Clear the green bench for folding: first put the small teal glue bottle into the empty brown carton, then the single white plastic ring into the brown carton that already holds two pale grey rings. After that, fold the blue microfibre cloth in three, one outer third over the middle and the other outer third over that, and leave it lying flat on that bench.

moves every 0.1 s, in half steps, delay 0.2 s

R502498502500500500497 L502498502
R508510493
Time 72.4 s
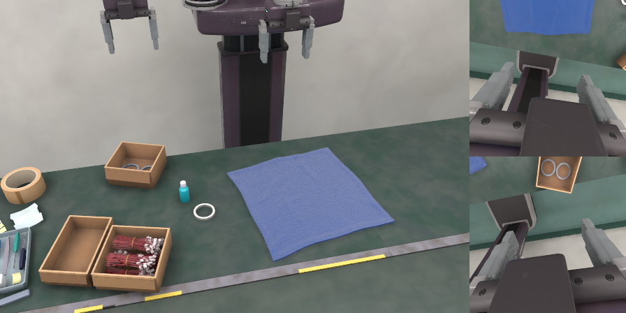C537 R438597489500600500402500480094e463486526 L531603484501600500402501481094e552495528

R515530483498504500493
R526552468498506500500
R533570453498508500494
R538582445498508500500
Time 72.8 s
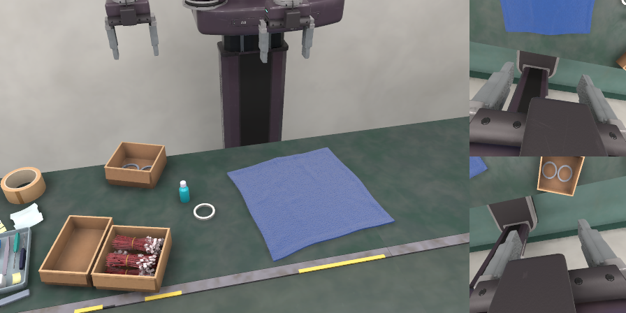C537 R441603485500600500402500483084e462489520 L531603484501600500402501481094e552495528

R540588443496508500494
R542588443496508500500
R540586445496510500493
R540588445496510498500
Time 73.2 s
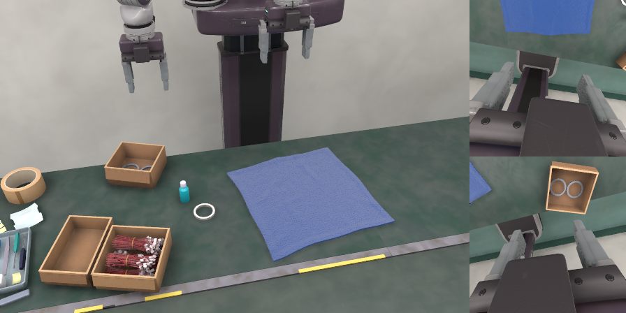C537 R449621473500600499401500489072e460501501 L531603484501600500402501481094e552495528

R540588443494508498494
R540588443494508500500
R540588443496510500494
R540586443496508500500
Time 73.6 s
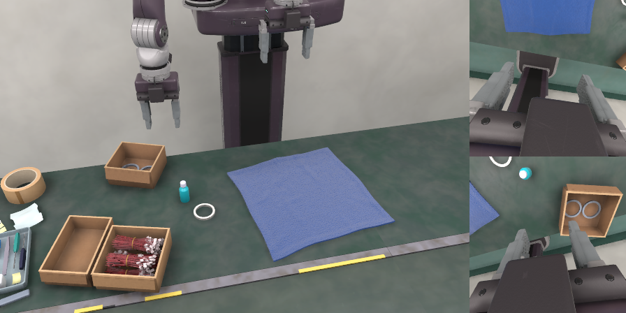C537 R457640461500600497400500495059e463518486 L531603484501600500402501481094e552495528

R538580445496508500497
R533568455496508498500
R524550468496506498500
R515528481
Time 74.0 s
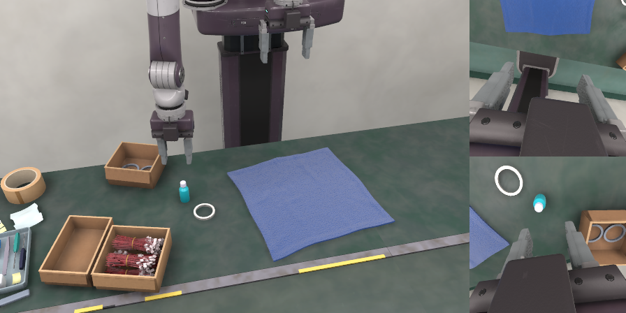C537 R464658449500600496400500502050e468536476 L531603484501600500402501481094e552495528

hold
R502500500
hold
hold
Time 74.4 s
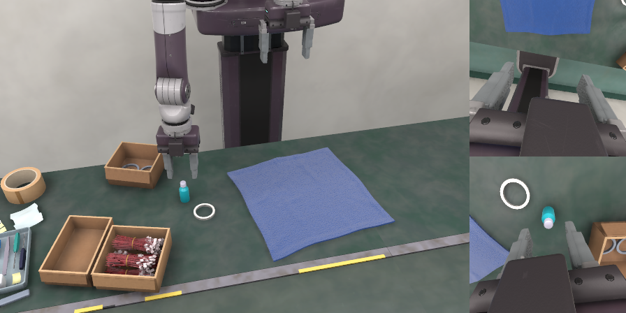C537 R466662446500600495400500503050e469540474 L531603484501600501402501481094e552495528

hold
hold
R502494504
hold
hold
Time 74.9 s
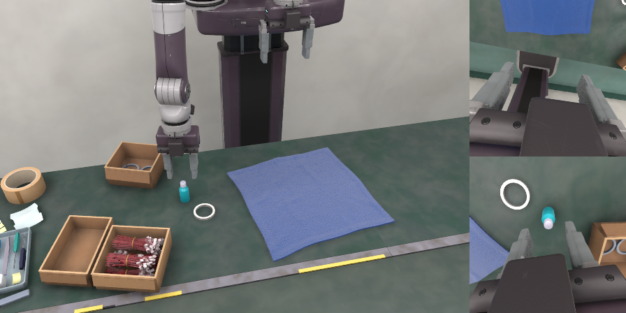C537 R466662446500600495400500503050e469539474 L531603484501600501402501481094e552495528

hold
R500520500500500500496
R500544498500500500491
R500562498
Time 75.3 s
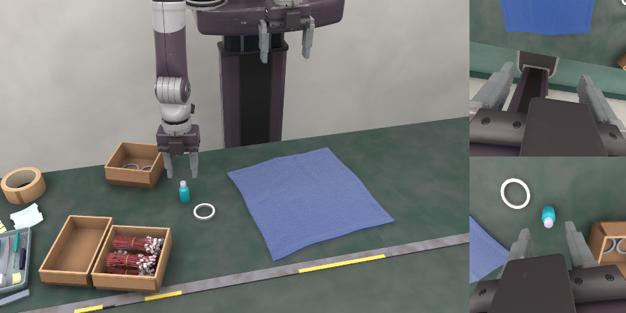C537 R466663446500600495400500503046e469541474 L531603484501600501402501481094e552495528

R500566498
R500556500
R500540500
R500520502
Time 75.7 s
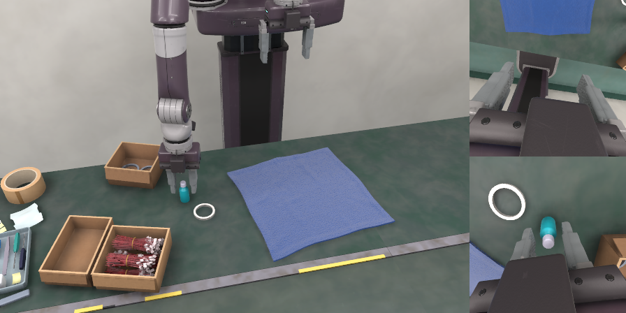C537 R466676446500600496400500503041e468554472 L531603484501600501402501481094e552495528

hold
hold
hold
R502498500500500500478
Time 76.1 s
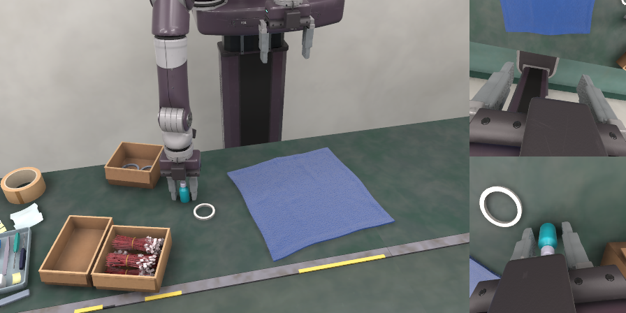C537 R465679446500600495400500502041e468556471 L531603484501600501402501481094e552495528

hold
R502496502
hold
hold
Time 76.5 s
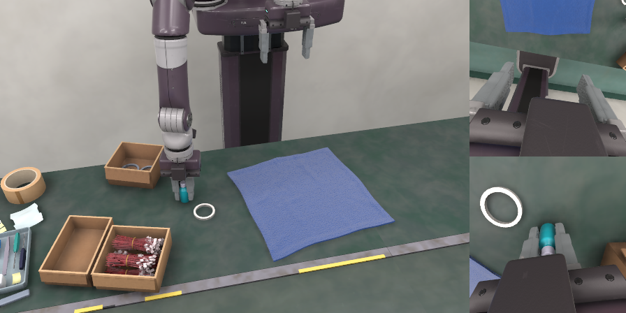C537 R466679445500600495400500503023e468556471 L531603484501600501402501481094e552495528

R500498502498500500495
hold
hold
hold
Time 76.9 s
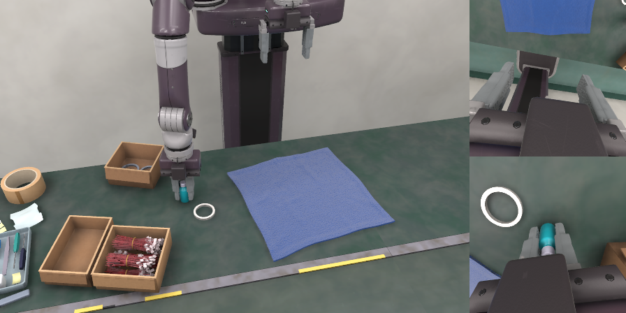C537 R465679445500600494400500502023e468556471 L531603484501600501402501481094e552495528

R502474502
R502448502
R498422500
R488410495
R460424475496502500500
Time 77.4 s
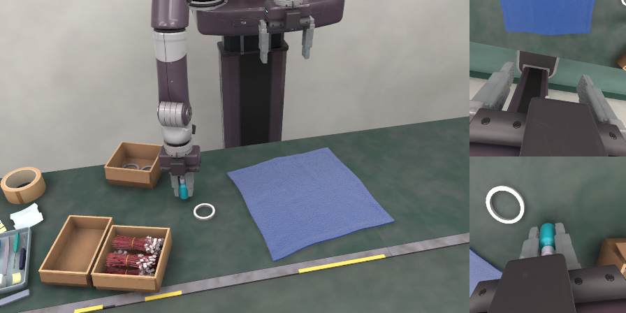C537 R466672445500600494400500502023e468547473 L531603484501600501402501481094e552495528

R431454457488504501500
R414482448484504501500
R406496443482502503500
R408502443482502503500
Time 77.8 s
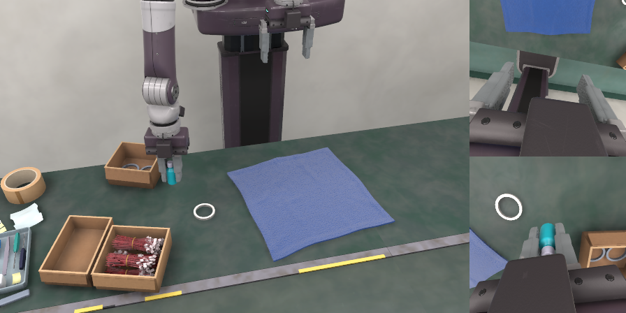C537 R453659437500599487400501504023e460540475 L531603484501600501402501481094e552495528

R406502443482504503500
R408502445482504503500
R408502445482504501500
R412502446482504501500
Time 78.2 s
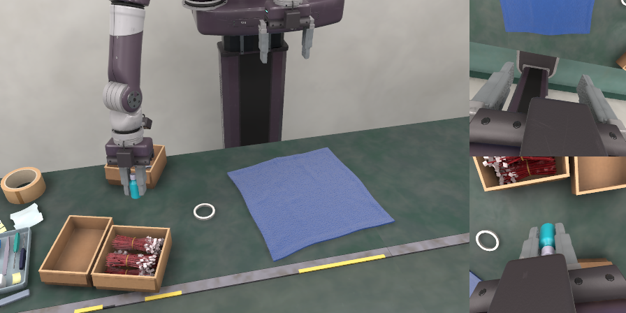C537 R435660426499597477400500506023e449548477 L531603484501600501402501481094e552495528

R416502448484504503500
R435502461488502503500
R456500473490502503500
R479498488
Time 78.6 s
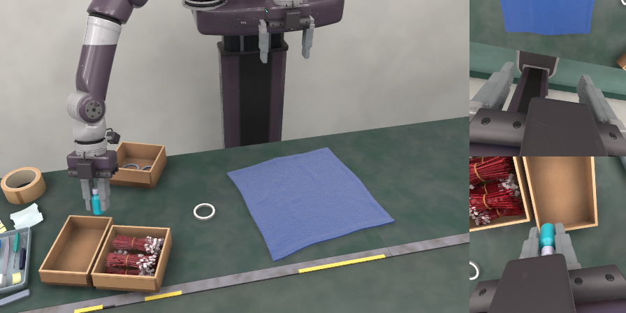C537 R415661414497594466400500509023e441560479 L530603484501600501402501481094e552495528

hold
hold
hold
R502520502
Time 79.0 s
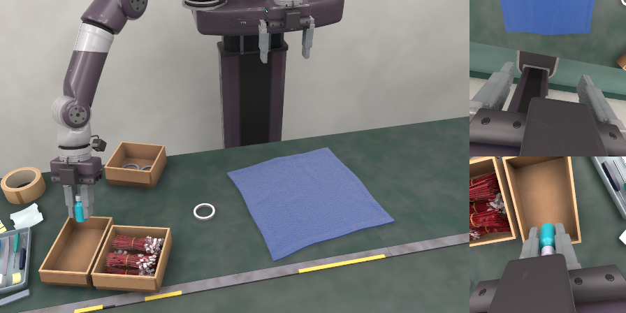C537 R412661412496593464400500509023e440562479 L531603484501600501402501481094e552495528

R500542500
R500556500
R500554498
R502544500
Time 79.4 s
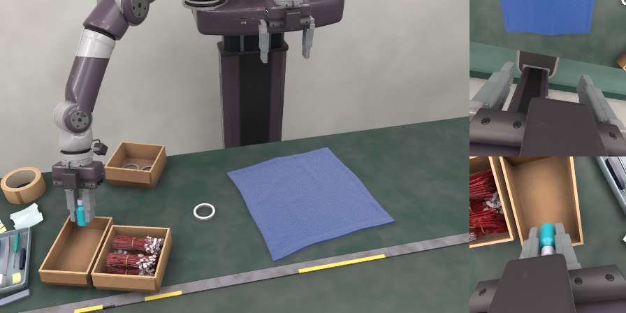C537 R412667412497593464400500509023e440571480 L531603484501600501402501481094e552495528

R502530502498500500500
R502514502
hold
hold
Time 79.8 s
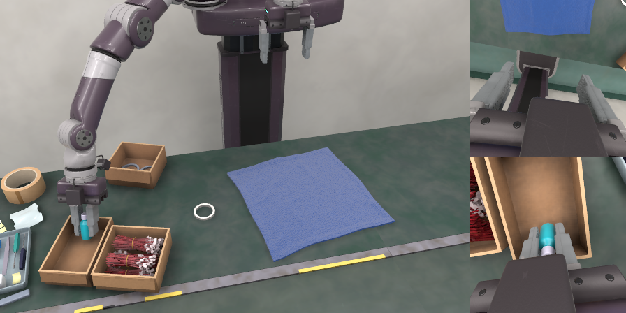C537 R412676411497593464400500509023e441581481 L531603484501600501402501481094e552495528

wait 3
R500496504
hold
R502496504
hold
hold
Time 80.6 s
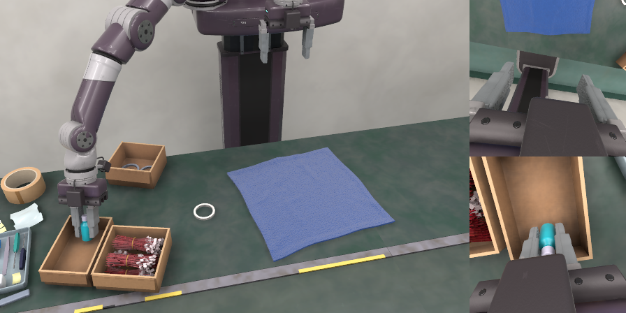C537 R412676412497593464400500509023e441580481 L531603484501600501402501481094e552495528

R502494502500500500517
R500492502
R500492504
R502492504
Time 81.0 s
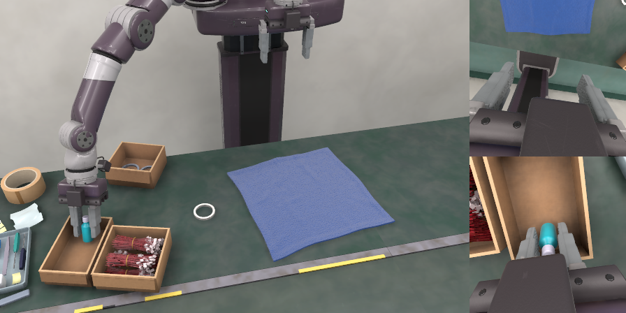C537 R412676411497593464400500509040e441580481 L531603484501600501402501481094e552495528

hold
hold
hold
R500474502
R502450504
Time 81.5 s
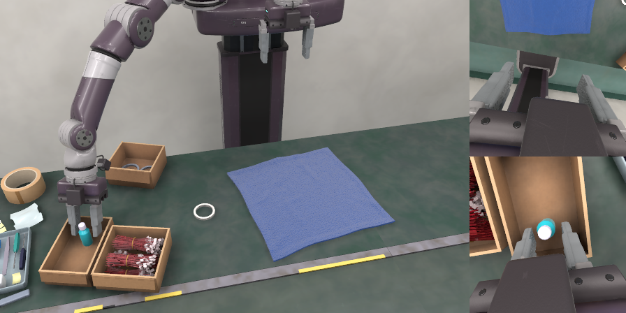C537 R412675412497593464400500509040e441579481 L531603484501600501402501481094e552495528

R504422504
R513412507502500500505
R543426515506500500500
R576456528514500499508
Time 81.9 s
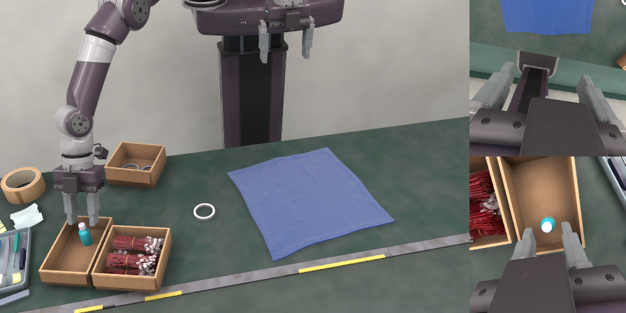C537 R413662412496593463400500509043e440562479 L531603484501600501402501481094e552495528

R595486535518500499500
R603502537518500497505
R607510538518500497500
R605512538518500497505
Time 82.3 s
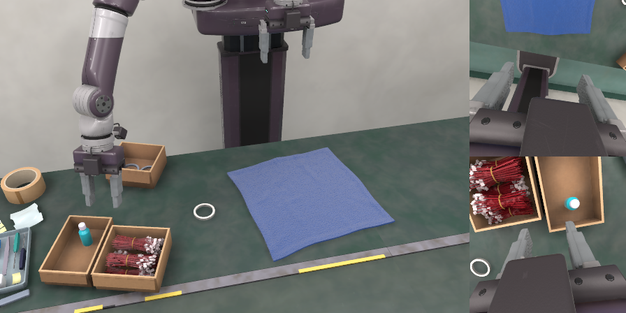C537 R431657418497596473400500510056e450550476 L531603484501600501402501481094e552495528

R603512537516500497500
R603512539516500499506
R603510539516500499500
R603510537518500497505
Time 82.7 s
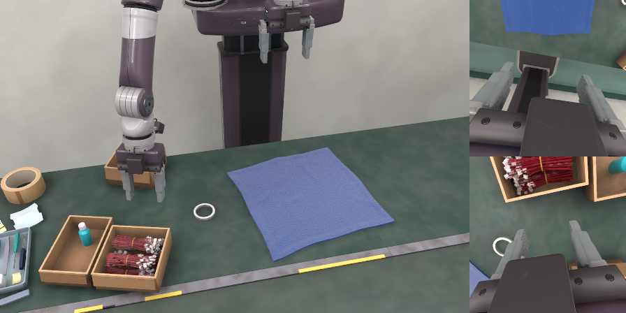C537 R452660426498599485401500510067e462546473 L531603484501600501402501481094e552495528

R599510535516500497500
R591510533514500497500
R570506527512500497500
R547504519508500497500
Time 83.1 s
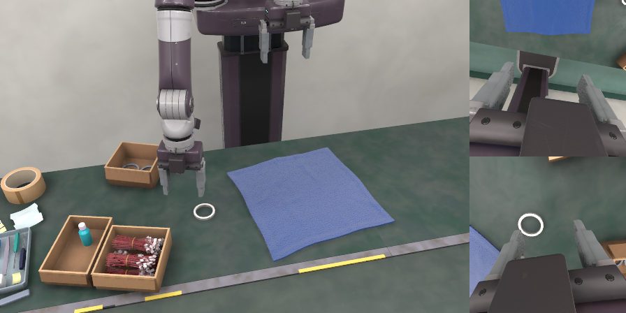C537 R473662433499600496401500511072e475546472 L531603484501600501402501481094e552495528

R525502510504500500500
R508500505502500500503
hold
hold
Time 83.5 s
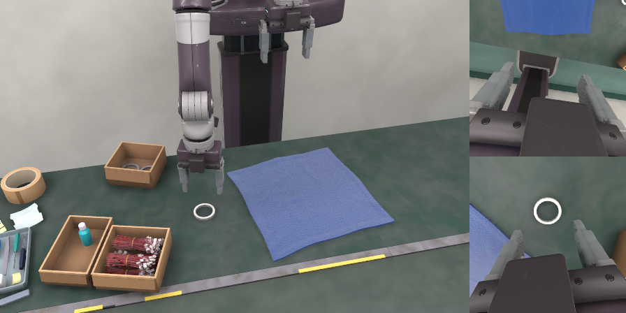C537 R479663435500600500401500511075e479547472 L531603484501600501402501481094e552495528

hold
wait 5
R500516500500500500497
R500536500500500500494
R500556502e499552488
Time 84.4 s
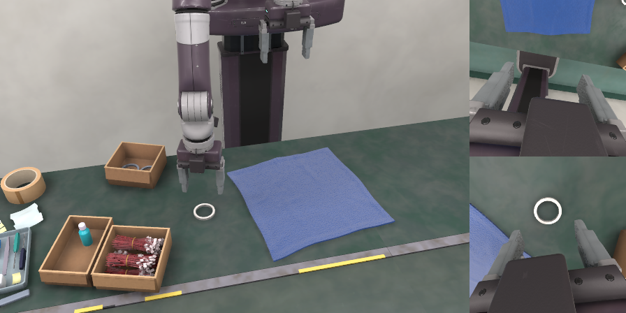C537 R479664435500600500401500511075e479548471 L531603484501600501402501481094e552495528

R500564500e499558486
R500556500e500556494 Le498502500
R500544502
R500528502
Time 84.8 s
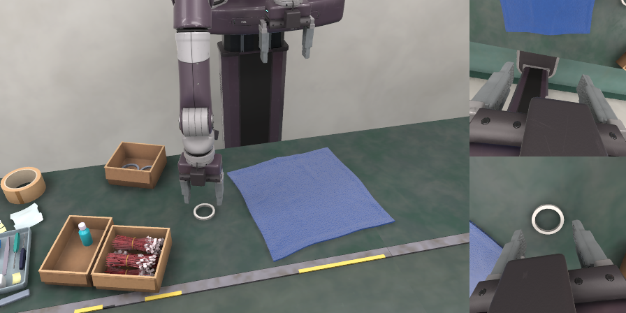C537 R479676434500600501401500511069e479560469 L531603484501600501402501481094e552495528

R500520504
R502510502
hold
hold
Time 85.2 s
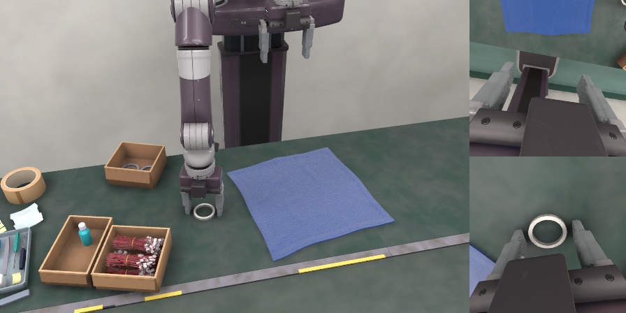C537 R479682434500600500401500511069e479565470 L531603484501600500402501481094e552495528

hold
R502502502500500500487
R502500502500500500478
hold
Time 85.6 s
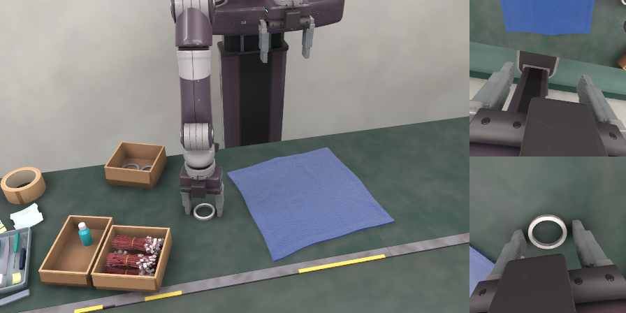C537 R479682434500600500401500511069e479565470 L531603484501600501402501481094e552495528

R502498502
hold
R502498502500500500493
R500498504500500500504
hold
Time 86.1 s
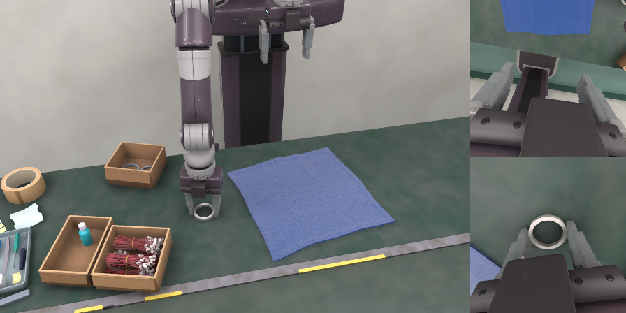C537 R479682434500600500401500511052e479565470 L531603484501600501402501481094e552495528

hold
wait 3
R502472502
R502444502
R498416502
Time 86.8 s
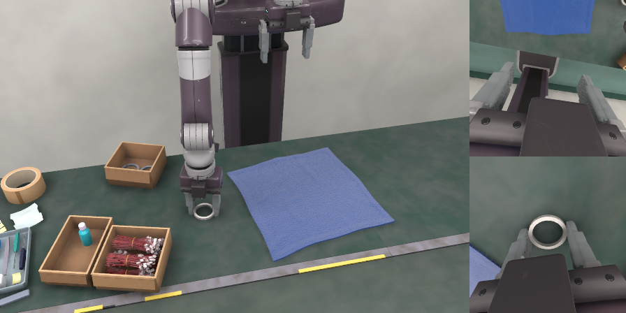C537 R479680435500600500401500511052e479563470 L531603484501600501402501481094e552495528

R491402509
R468410528502506500500
R442436550504512500500
R423466566504516500500
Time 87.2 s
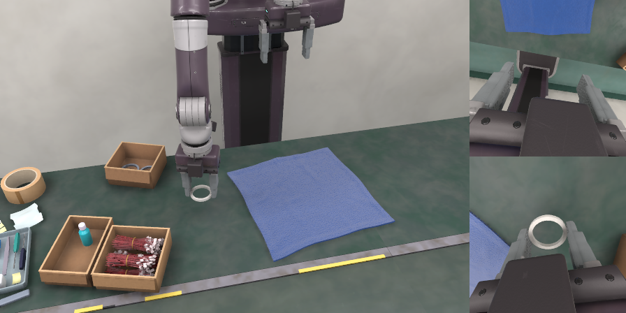C537 R476662437500600500401500512052e477545472 L531603484501600501402501481094e552495528

R415490572506516500500
R411500577506518500500
R411504577504518500500
R413502577504518500500
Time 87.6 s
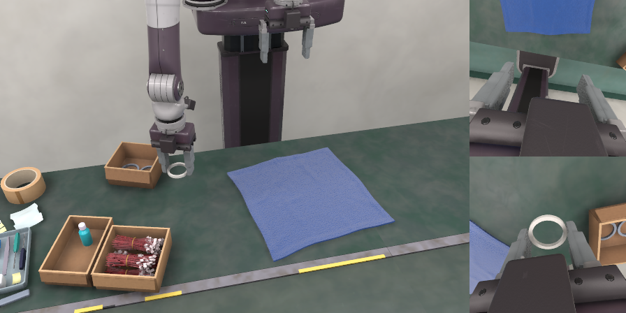C537 R459659451502600503403501524052e463537476 L531603484501600501402501481094e552495528

R413502577504516502500
R417502574504516502500
R423502568504516500500
R438500555504512500500
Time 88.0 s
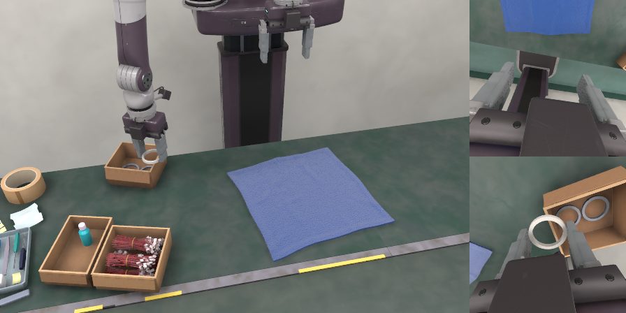C537 R438660468503600505407501537052e448536482 L531603484501600501402501481094e552495528

R457500539502508502500
R478498522502504502500
hold
R500498502
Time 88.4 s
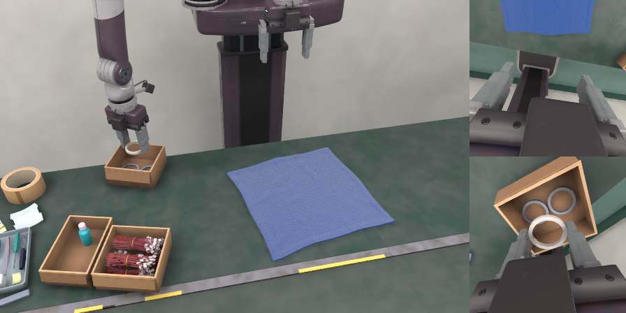C537 R430660475503600506409500542052e439536487 L530603484501600501402501481094e552495528

hold
R500502502
R500522502
R500548502
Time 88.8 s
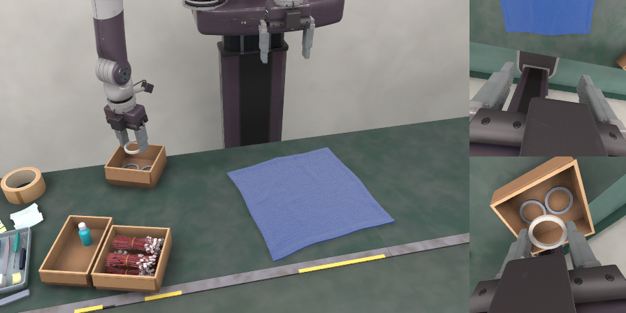C537 R430660475503600507409500542052e439536487 L531603484501600501402501481094e552495528

R500566502
R500570500
R500556500
R500536502
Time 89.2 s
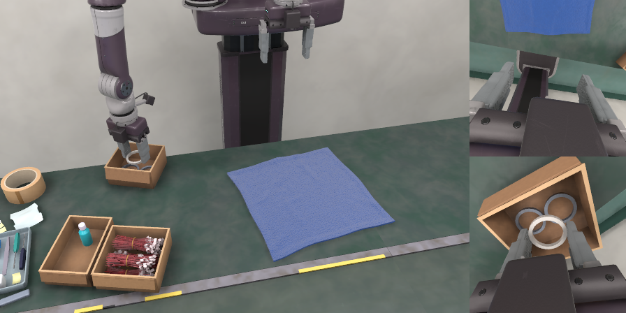C537 R430675475503600507409500542052e437549485 L531603484501600501402501481094e552495528

R500516502
hold
hold
R502494502500500500511
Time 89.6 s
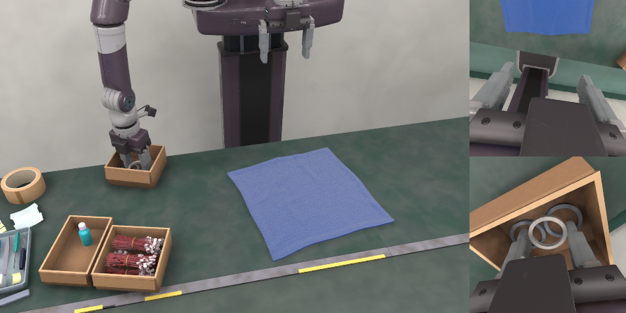C537 R430678475503600507409500542052e437554484 L531603484501600501402501481094e552495528

hold
R502492502
R500492502
hold
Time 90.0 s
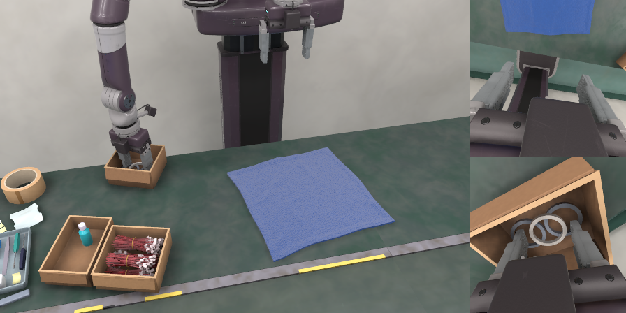C537 R430678475503600507409500542063e437553484 L531603484501600501402501481094e552495528

hold
hold
R502476502 L511514507502498500496
R502450502 L519532511502498502488
R506424502 L529552514504496502500
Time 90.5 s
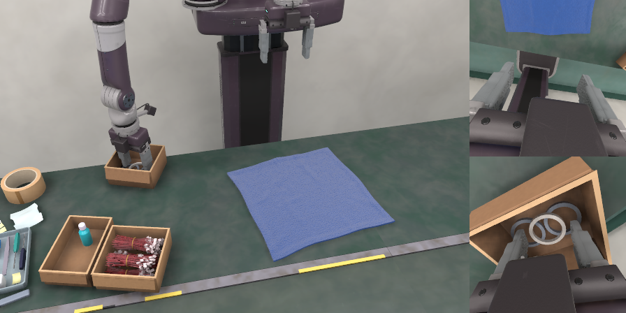C537 R430676475503600507409500542063e437551485 L531604484501600501402501480091e552496527

R514414501500498500496 L535564517506496502492
R536430501502490500500 L540572519508494503500
R562458501504478500494 L542576521508494503491
R586486502504470500500 L544578519506494502500
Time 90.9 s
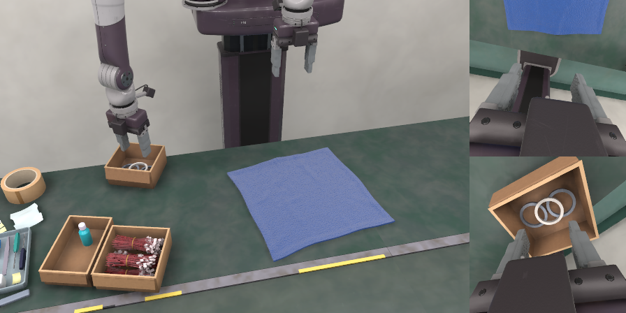C537 R433660475502600507408500539059e441536486 L538617487499600506403500477074e552502520

R600504501504466500495 L544580519506496502492
R606512502504466498500 L544578521508494503500
R607514504504466498494 L542576519508494503491
R609516506504464498500 L542578521506494502500
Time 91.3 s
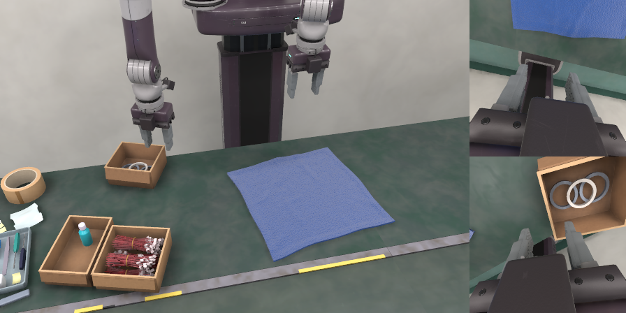C537 R453660474500600510401499517048e457534481 L547635491496599512404500473057e555513509

R608516502504464500495 L544578521506494502492
R607516504504464500500 L544576521508494501500
R607516504504464498495 L542576521508494501493
R600514503504466498500 L537572517506496502500
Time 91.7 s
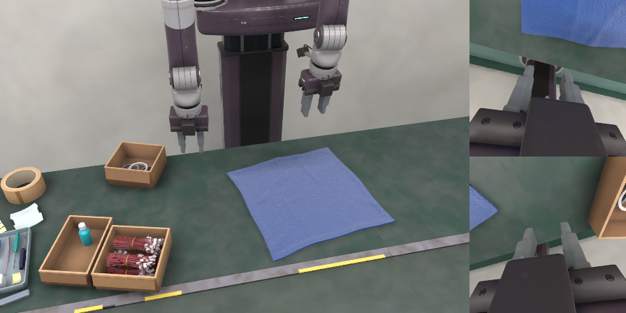C537 R475663474497599513400498490037e477538477 L555652495494598519405500469040e561527500

R592514503504470498497 L533564516504496502497
R572510503502476498500 L525548512504496502500
R550506500502484498500 L517530511
R526504502502492498500 L508514505
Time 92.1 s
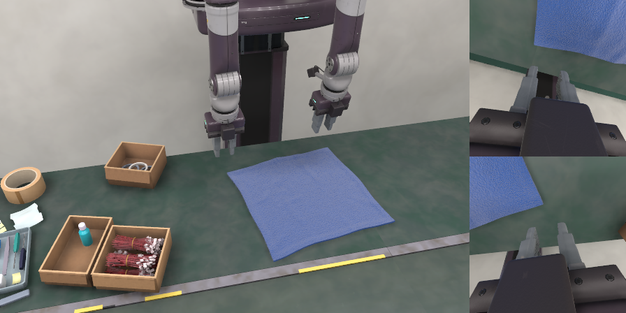C537 R494666474494599514405499469029e495541477 L562666498491597523406500466030e567541495

L502502502500500500500
hold
hold
hold
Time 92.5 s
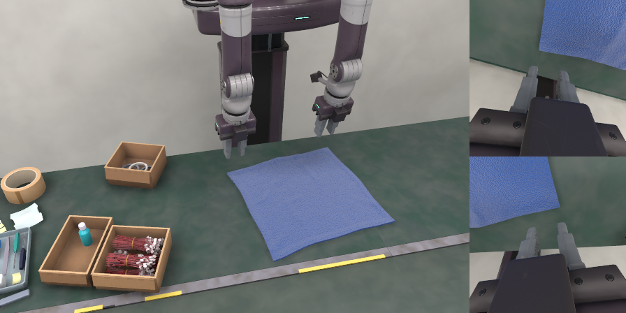C537 R498667474495599515406500466029e498542477 L564668499491597524406500465030e568543495

hold
L500498504
R500498502
hold
hold
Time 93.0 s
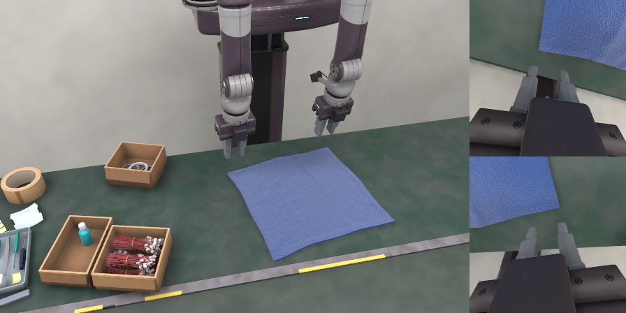C537 R498667474495599515406500466029e497542477 L564668499491597524406500465030e568542495

R500520500 L500520502
R498542500 L500544502
R498554500 L500556504
R498552498 L500554504
R498540502 L500542504
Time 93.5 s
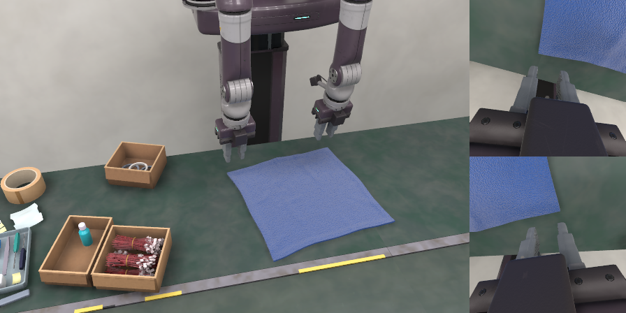C537 R497673474495599515406500466029e498549476 L564674499491597524406500466030e568550494

R500526502 L500526502
R500512502 L500512500
L500504502
R500500502
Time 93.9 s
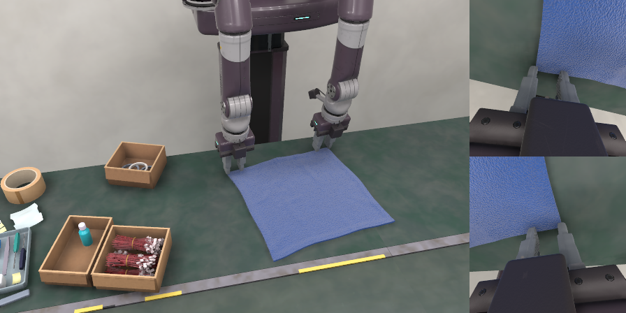C537 R497681474495599515406500466029e498556475 L564682500491597524406500465030e568556493

hold
R500500502500498500490 L500504500500500500490
R502500502 L498502500
R504500504500500500490 L496502500500500500490
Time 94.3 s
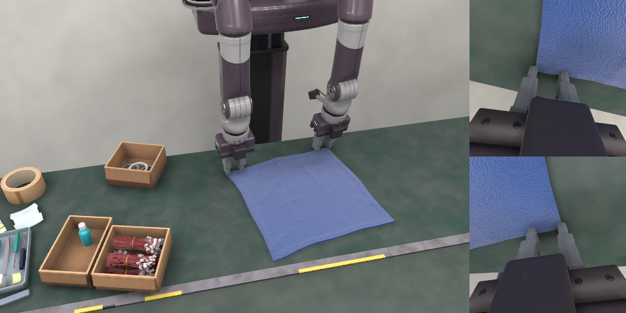C537 R497681474495599515406500466029e498556475 L564682500491597524406500465030e568556493

R504500504 L496502500500500500490
R504500504500500500495 L496502500500500500492
R504500504500500500495 L496502500500500498494
R504500502
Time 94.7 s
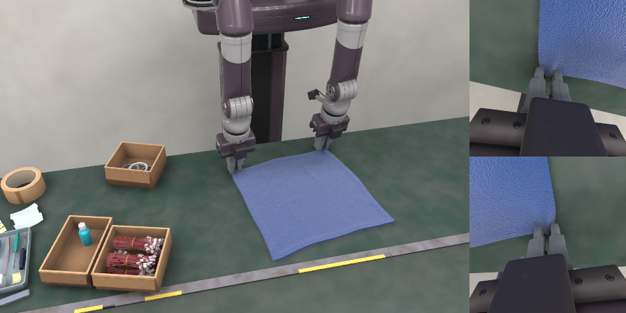C537 R498681474495599515406500465004e498556475 L563682499491597523406499466008e568556493

L498502502
hold
hold
R500482500 L500484502
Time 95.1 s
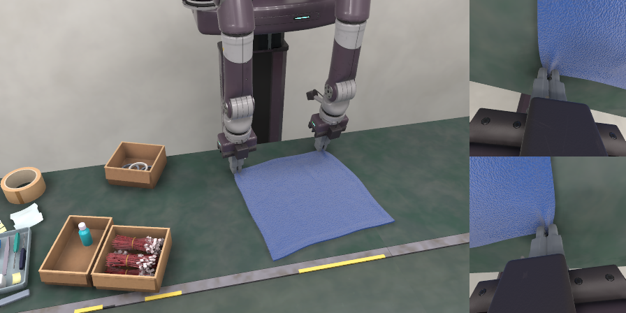C537 R499681474495599515406500465004e499556475 L562682499492597523406500466005e567556493

R500462500 L500464502
R500440500 L502442502
R498426500 L502426504
R498422498 L502422504
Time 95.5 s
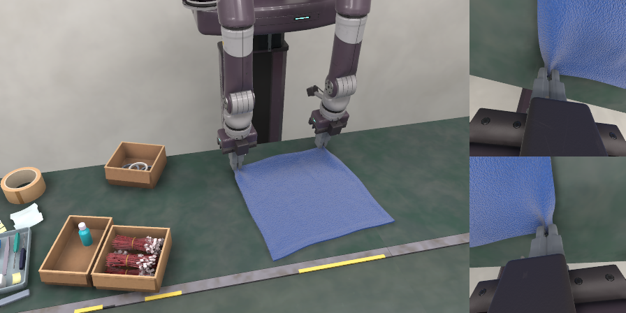C537 R499674474495599515406500465004e499549476 L562675498492597523406500466005e567549494

R498426498 L502426502
R498442498 L502442502
R498458498 L502460502
R500478500500500502490 L502480502
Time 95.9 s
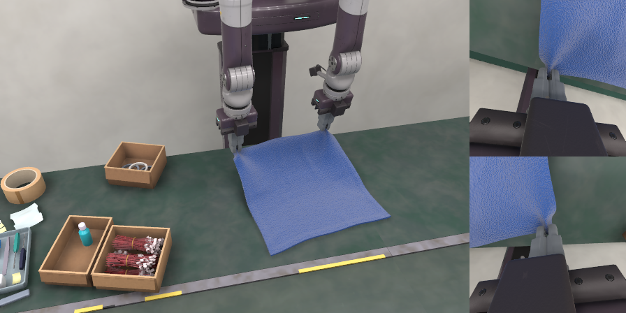C537 R499659473495599515406501465004e497535479 L563660498492597523406500466005e567535497

L502492504
hold
R498498500 L500498504500500500500
hold
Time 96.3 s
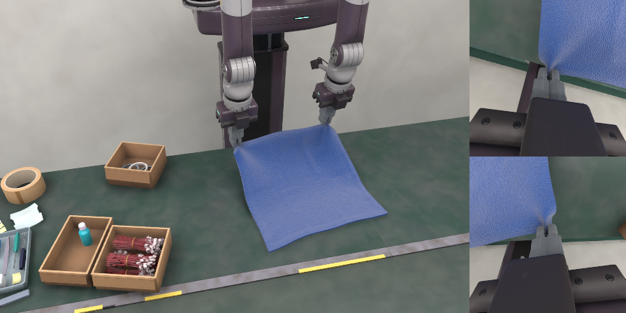C537 R499657473495599515406500465003e498533480 L563657498491597523406500466005e568533498

Re501498492 L502500502e500502502
L502500502
hold
hold
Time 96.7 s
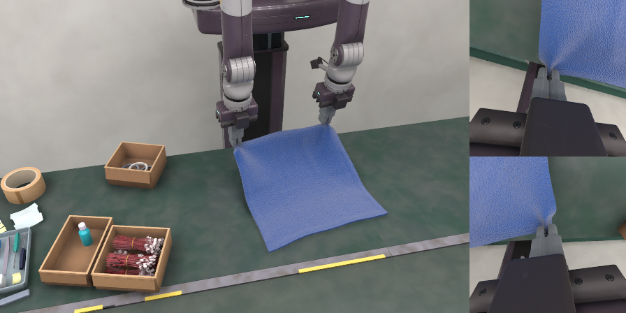C537 R499656473495599515406500465003e498532479 L563657498491597523406500466005e568533498

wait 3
R503512486 L505514488
R510528467 L512530469
R514546449 L518546449
R519556436 L521556436
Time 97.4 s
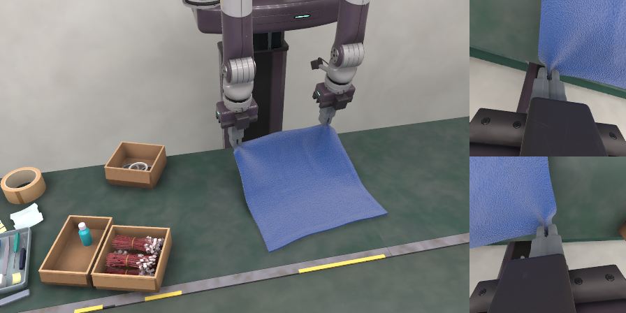C537 R499658472495599515406500465003e498536478 L563659496491597523406500466005e569536497

R521560434 L523558436
R520554440 L522554442
R516544451 L518546451
R515534459 L515536459
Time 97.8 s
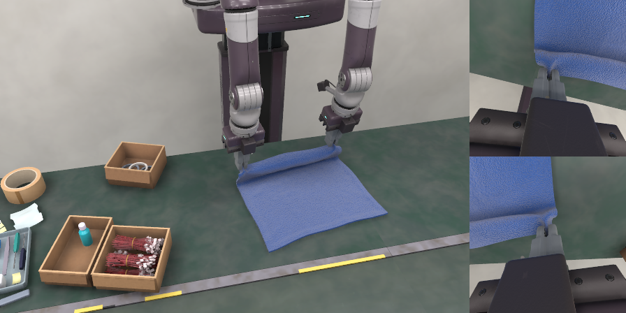C537 R504670458494599516406500465003e500551474 L568671483491597524406500466005e572550492

R512528467 L514528467498500500500
R508522473 L512522475
R505512484 L507514487
hold
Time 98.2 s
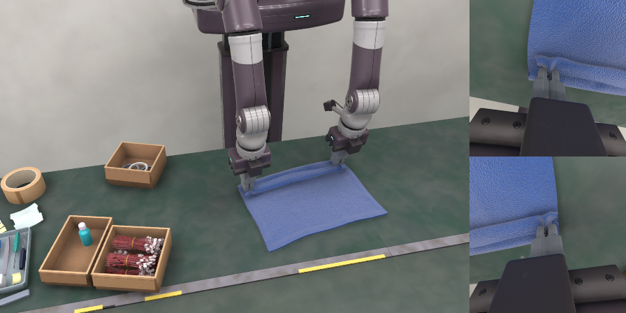C537 R507677450494599515406500465003e501560473 L571678475491597524406499466005e574559490

hold
hold
R498498500500500500526 L502498500500500498525
R498496500 L502496500
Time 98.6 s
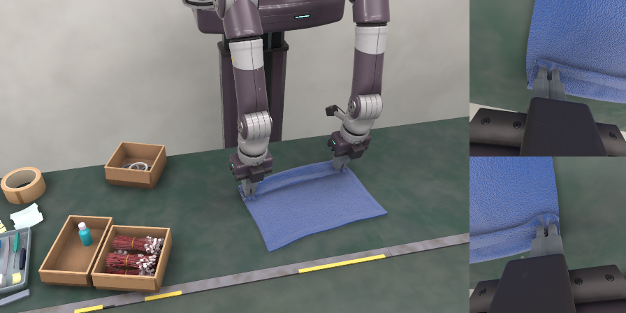C537 R507678449494599515406500465003e501561473 L571679474491597523406499465005e574560490

R498494500 L500494502
R500494502 L500494502500500500500
L500496502
hold
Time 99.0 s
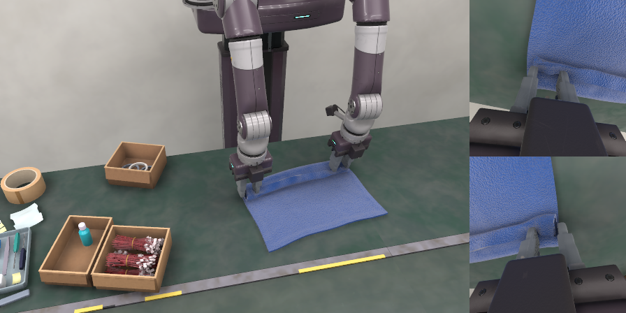C537 R507678449495599515406500465029e500561473 L571679474491597523406500465030e574559490

hold
hold
R501498482 L509498487
R503498460 L520500472
R506500443 L527500460
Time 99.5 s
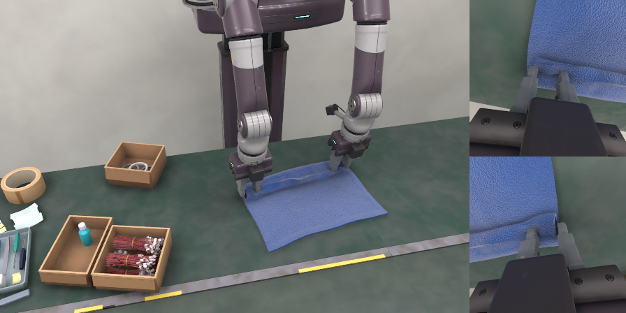C537 R507678447494599515406500465029e500561473 L572678473491597523406500465030e575560490

R509500437498500500500 L531500454
R513494435490500497500 L530496450496500498500
R519486434479500493500 L528492446492500497500
R525478436471500490500 L525484436483500493500
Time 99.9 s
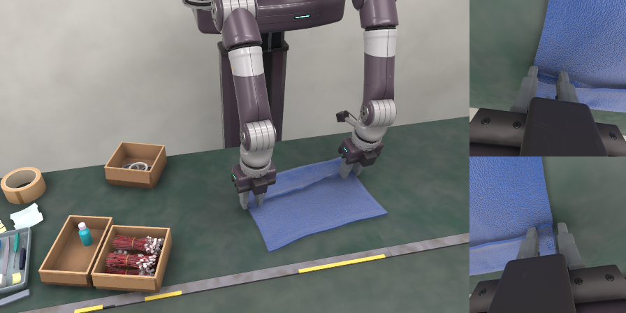C537 R509677434495599513406500465029e499569472 L579679463492597523406500466030e578565489

R529474438467500488500 L522476424475500492500
R529472438467500486500 L522470416469500490500
R529472438465500487500 L522468416469500490500
R529472438465500487500 L520470420471500490500
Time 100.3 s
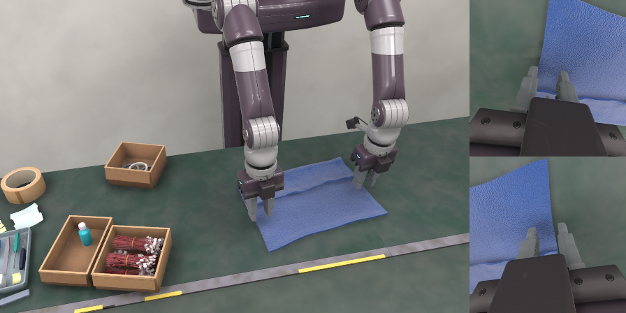C537 R515673420503600491406500465029e500566472 L584674447497600508406500465030e579565489

R530472440467500488500 L517474429473500490500
R524474448471500490500 L512480447479500491500
R519480462477500492500 L509484465486500495500
R510488479486500495500 L505490482
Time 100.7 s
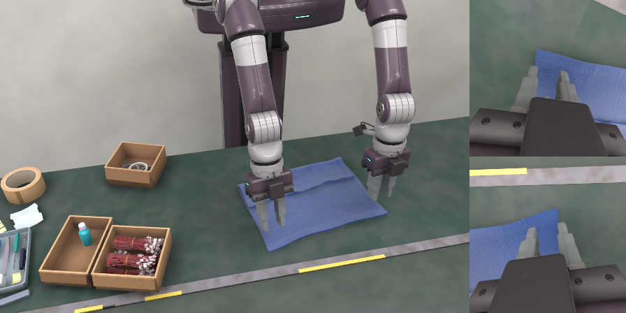C537 R522667406512594467406500465029e501564472 L588669431504599488406500465030e579564488

hold
hold
hold
hold
hold
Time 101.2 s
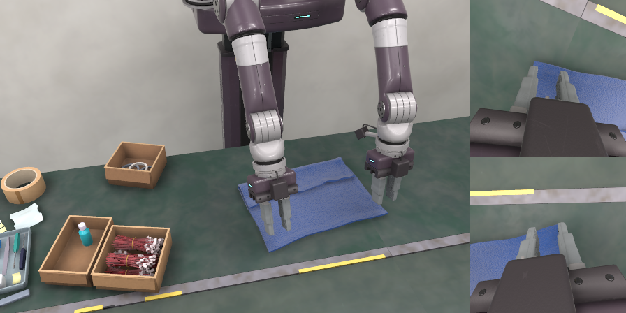C537 R522666404513592463406500465029e501564472 L589668429505599487406500465030e579564488

L500498504
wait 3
R500518496 L506518502
R501540492498500498500 L512540499
R502554496 L510552499
R500552498 L506552500
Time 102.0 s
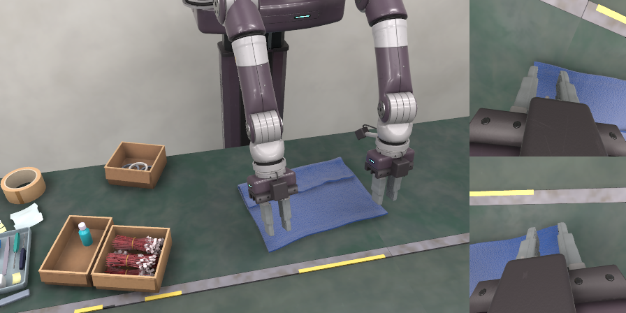C537 R523671403514592463406500465029e501569473 L590673429505599487406500465030e580569489

R498540502498500500500 L502542502e500556506
R498526504 L500528504
R500510504 L498510502
hold
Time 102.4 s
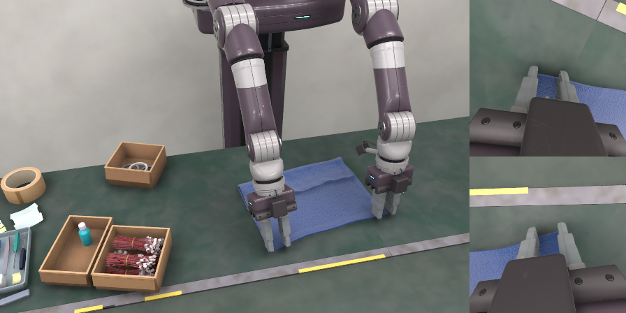C537 R523679403514591462406500465029e500580474 L591682429505599487406500465030e580580490

hold
hold
R502502504500500500490 L496502502500500500490
R504502504500500500490 L496502500500500500490
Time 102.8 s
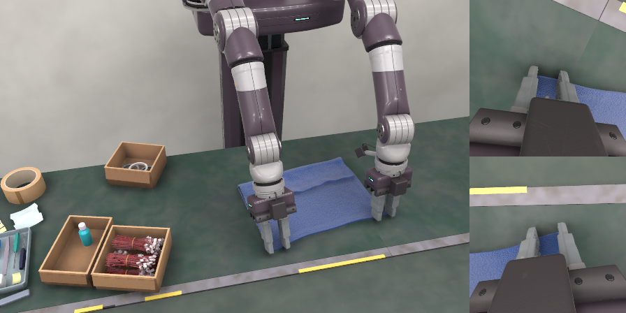C537 R523680403514591461406500465029e500580474 L591682429505599487406500465030e580580490

R504502506500500500490 L494502500500500500490
R504502506500500500490 L494502500500500500490
R504502504502500500495 L494502500500500500491
R504502506502500500495 L496502502500500500495
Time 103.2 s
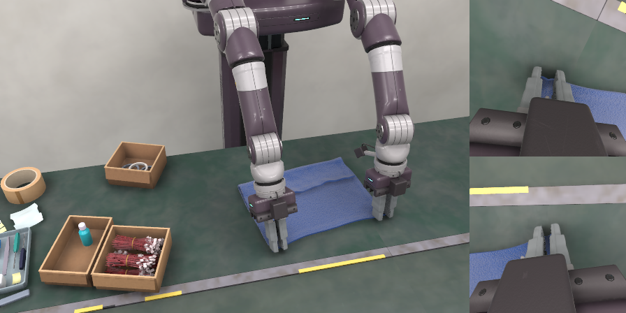C537 R524680403514591461406500465010e501580474 L590682429505599487406500465012e580581490

L496502502500500500495
hold
hold
R495480512504500502490 L497480514
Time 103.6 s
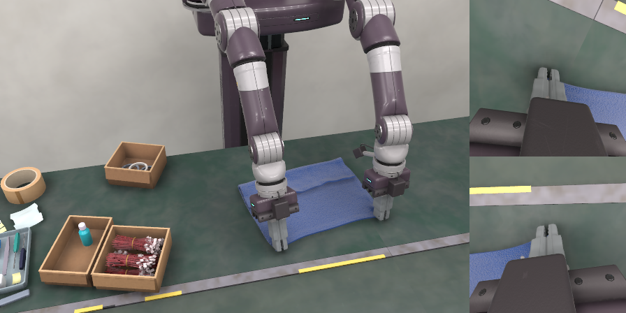C537 R524680403514591462406500465004e501580474 L589682428505599487406500465005e579581490

R490456525510500503500 L492456527504500502490
R481434542514500505500 L487434545506500502500
R474428560519500507500 L483426563508500501500
R468436577517500507500 L476434582508500501500
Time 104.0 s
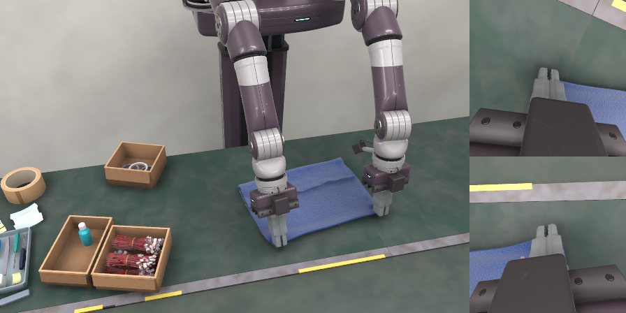C537 R523674406513593466406500465003e501568473 L588677431504599488406499465004e579567489

R464452587515500507500 L471452592510500501500
R463470593515500507500 L469470599508500501500
R463486595515500507500 L469486599508500501500
R464512589517500507500 L471510590508500503500
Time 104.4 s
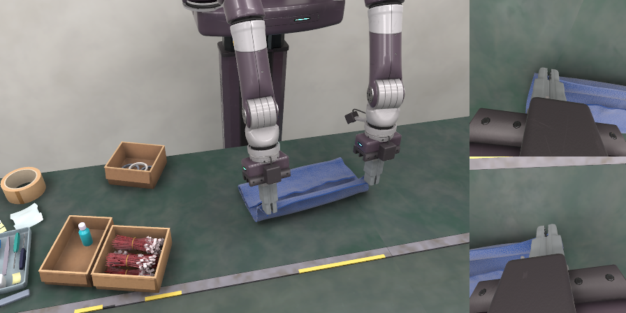C537 R517663422509597476406500465003e500548475 L582665448503600492406500465004e576547492

R468536581519500507500 L474534582510500503500
R475552564517500507500 L481552568510500501500e489530489
R479554546512500505500 L486556549508502501500
R484548531508500503500 L491548535
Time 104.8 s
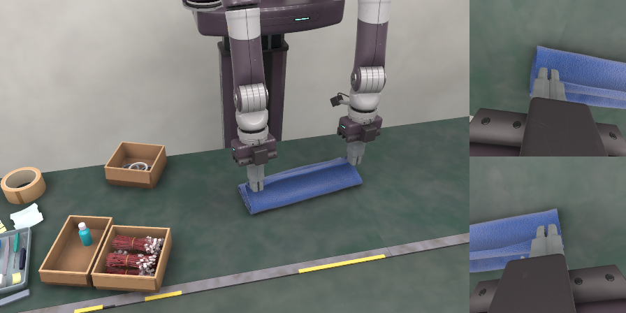C537 R511667440505599487406500466003e499548475 L576669465500600497406499465004e573547492

R490538523 L496538524
R493520513 L499520514
hold
hold
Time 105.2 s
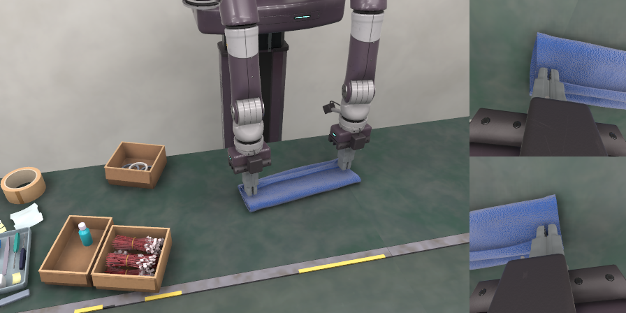C537 R508676446503600492406501466003e499555475 L574678471499600500406499465004e573553491

hold
R498496500498500502526 L502496504500500498526
R498494500 L502494504
R498492500500498500500 L500494504
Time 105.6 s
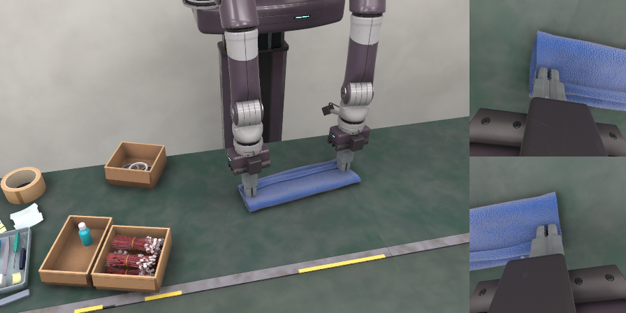C537 R508677446503600492406500466005e500555475 L574678471499600500406499465005e573553491

L500494502
R498496502500500500500
hold
hold
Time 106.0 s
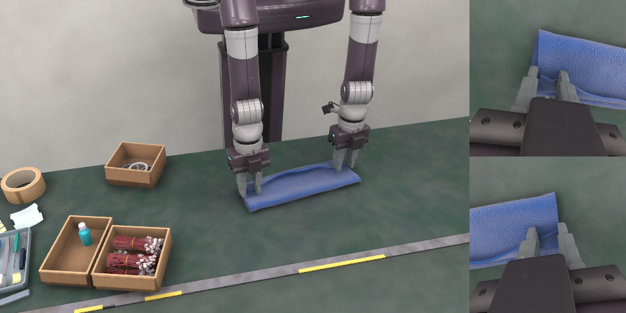C537 R508676446503600492406500465029e499554475 L574677471500600500406500465030e573553491

hold
hold
R489486519504500502500 L498486522504500502500
R478472534508500503506 L497472542508500503506
R473452538508500503500 L498450548508500503500
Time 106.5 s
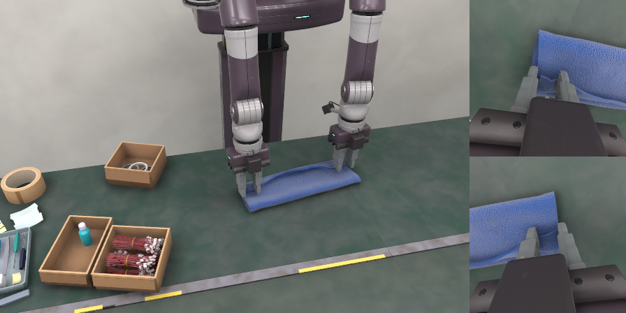C537 R507675447502600493406500465029e499553475 L574677473500600501406500465030e573551492

R472434534506500502517 L499432546508500503516
R474412526506500502500 L505412538504500502500
R477400516504500502519 L510402529500500500519
R480398505504500502500 L513400519496500498500
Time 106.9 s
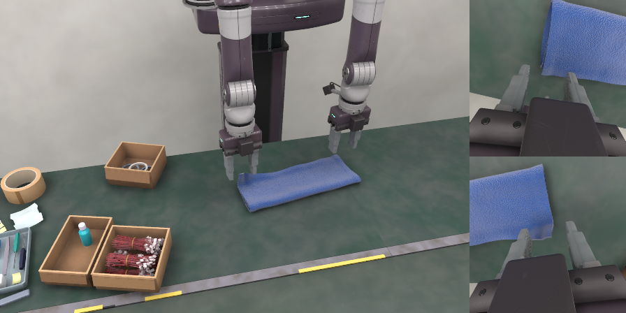C537 R501662454501600498406500465052e495539477 L574663482498600505406499466052e574537496

R482406499504500502509 L513408511494500496509
R488426495 L513426507494500496500
R492450497 L508448505496500498500
R496474498 L506474502
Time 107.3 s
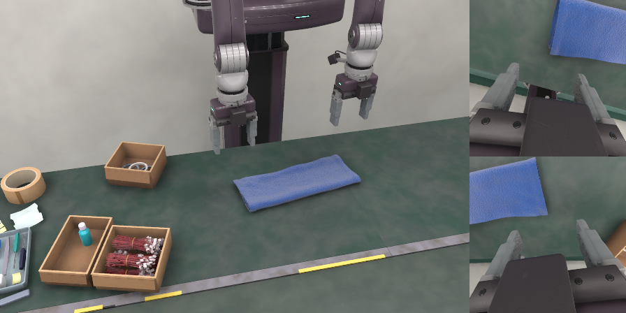C537 R498643454500600499406500465080e492522483 L576644484499600500406500466080e575519504

L502492502
R500498500
hold
L500498502
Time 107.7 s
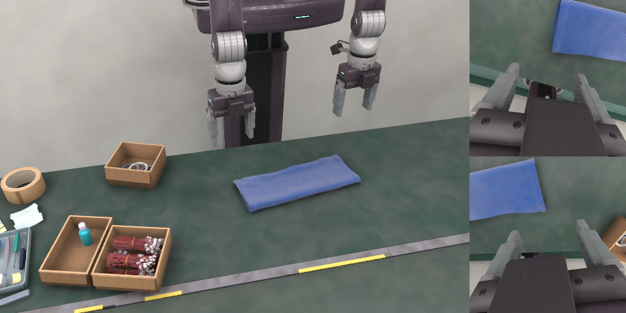C537 R497640454500600500406500465080e491520484 L577641484500600500406500466080e575517506

hold
hold
R500498502
hold
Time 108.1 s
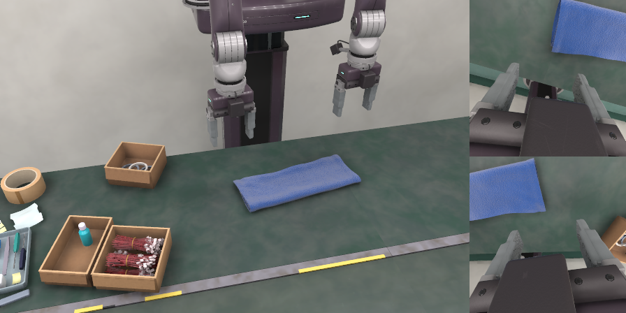C537 R497640454500600500406500465080e491520484 L577641484500600500406500466080e575517506

hold
hold
hold
hold
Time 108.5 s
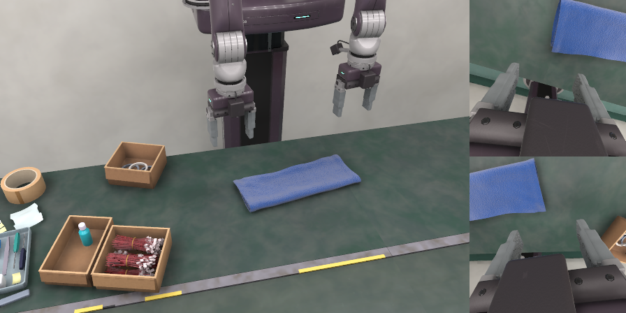C537 R497640454500600500406500465080e491520484 L577641484500600500406500466080e575517506

done
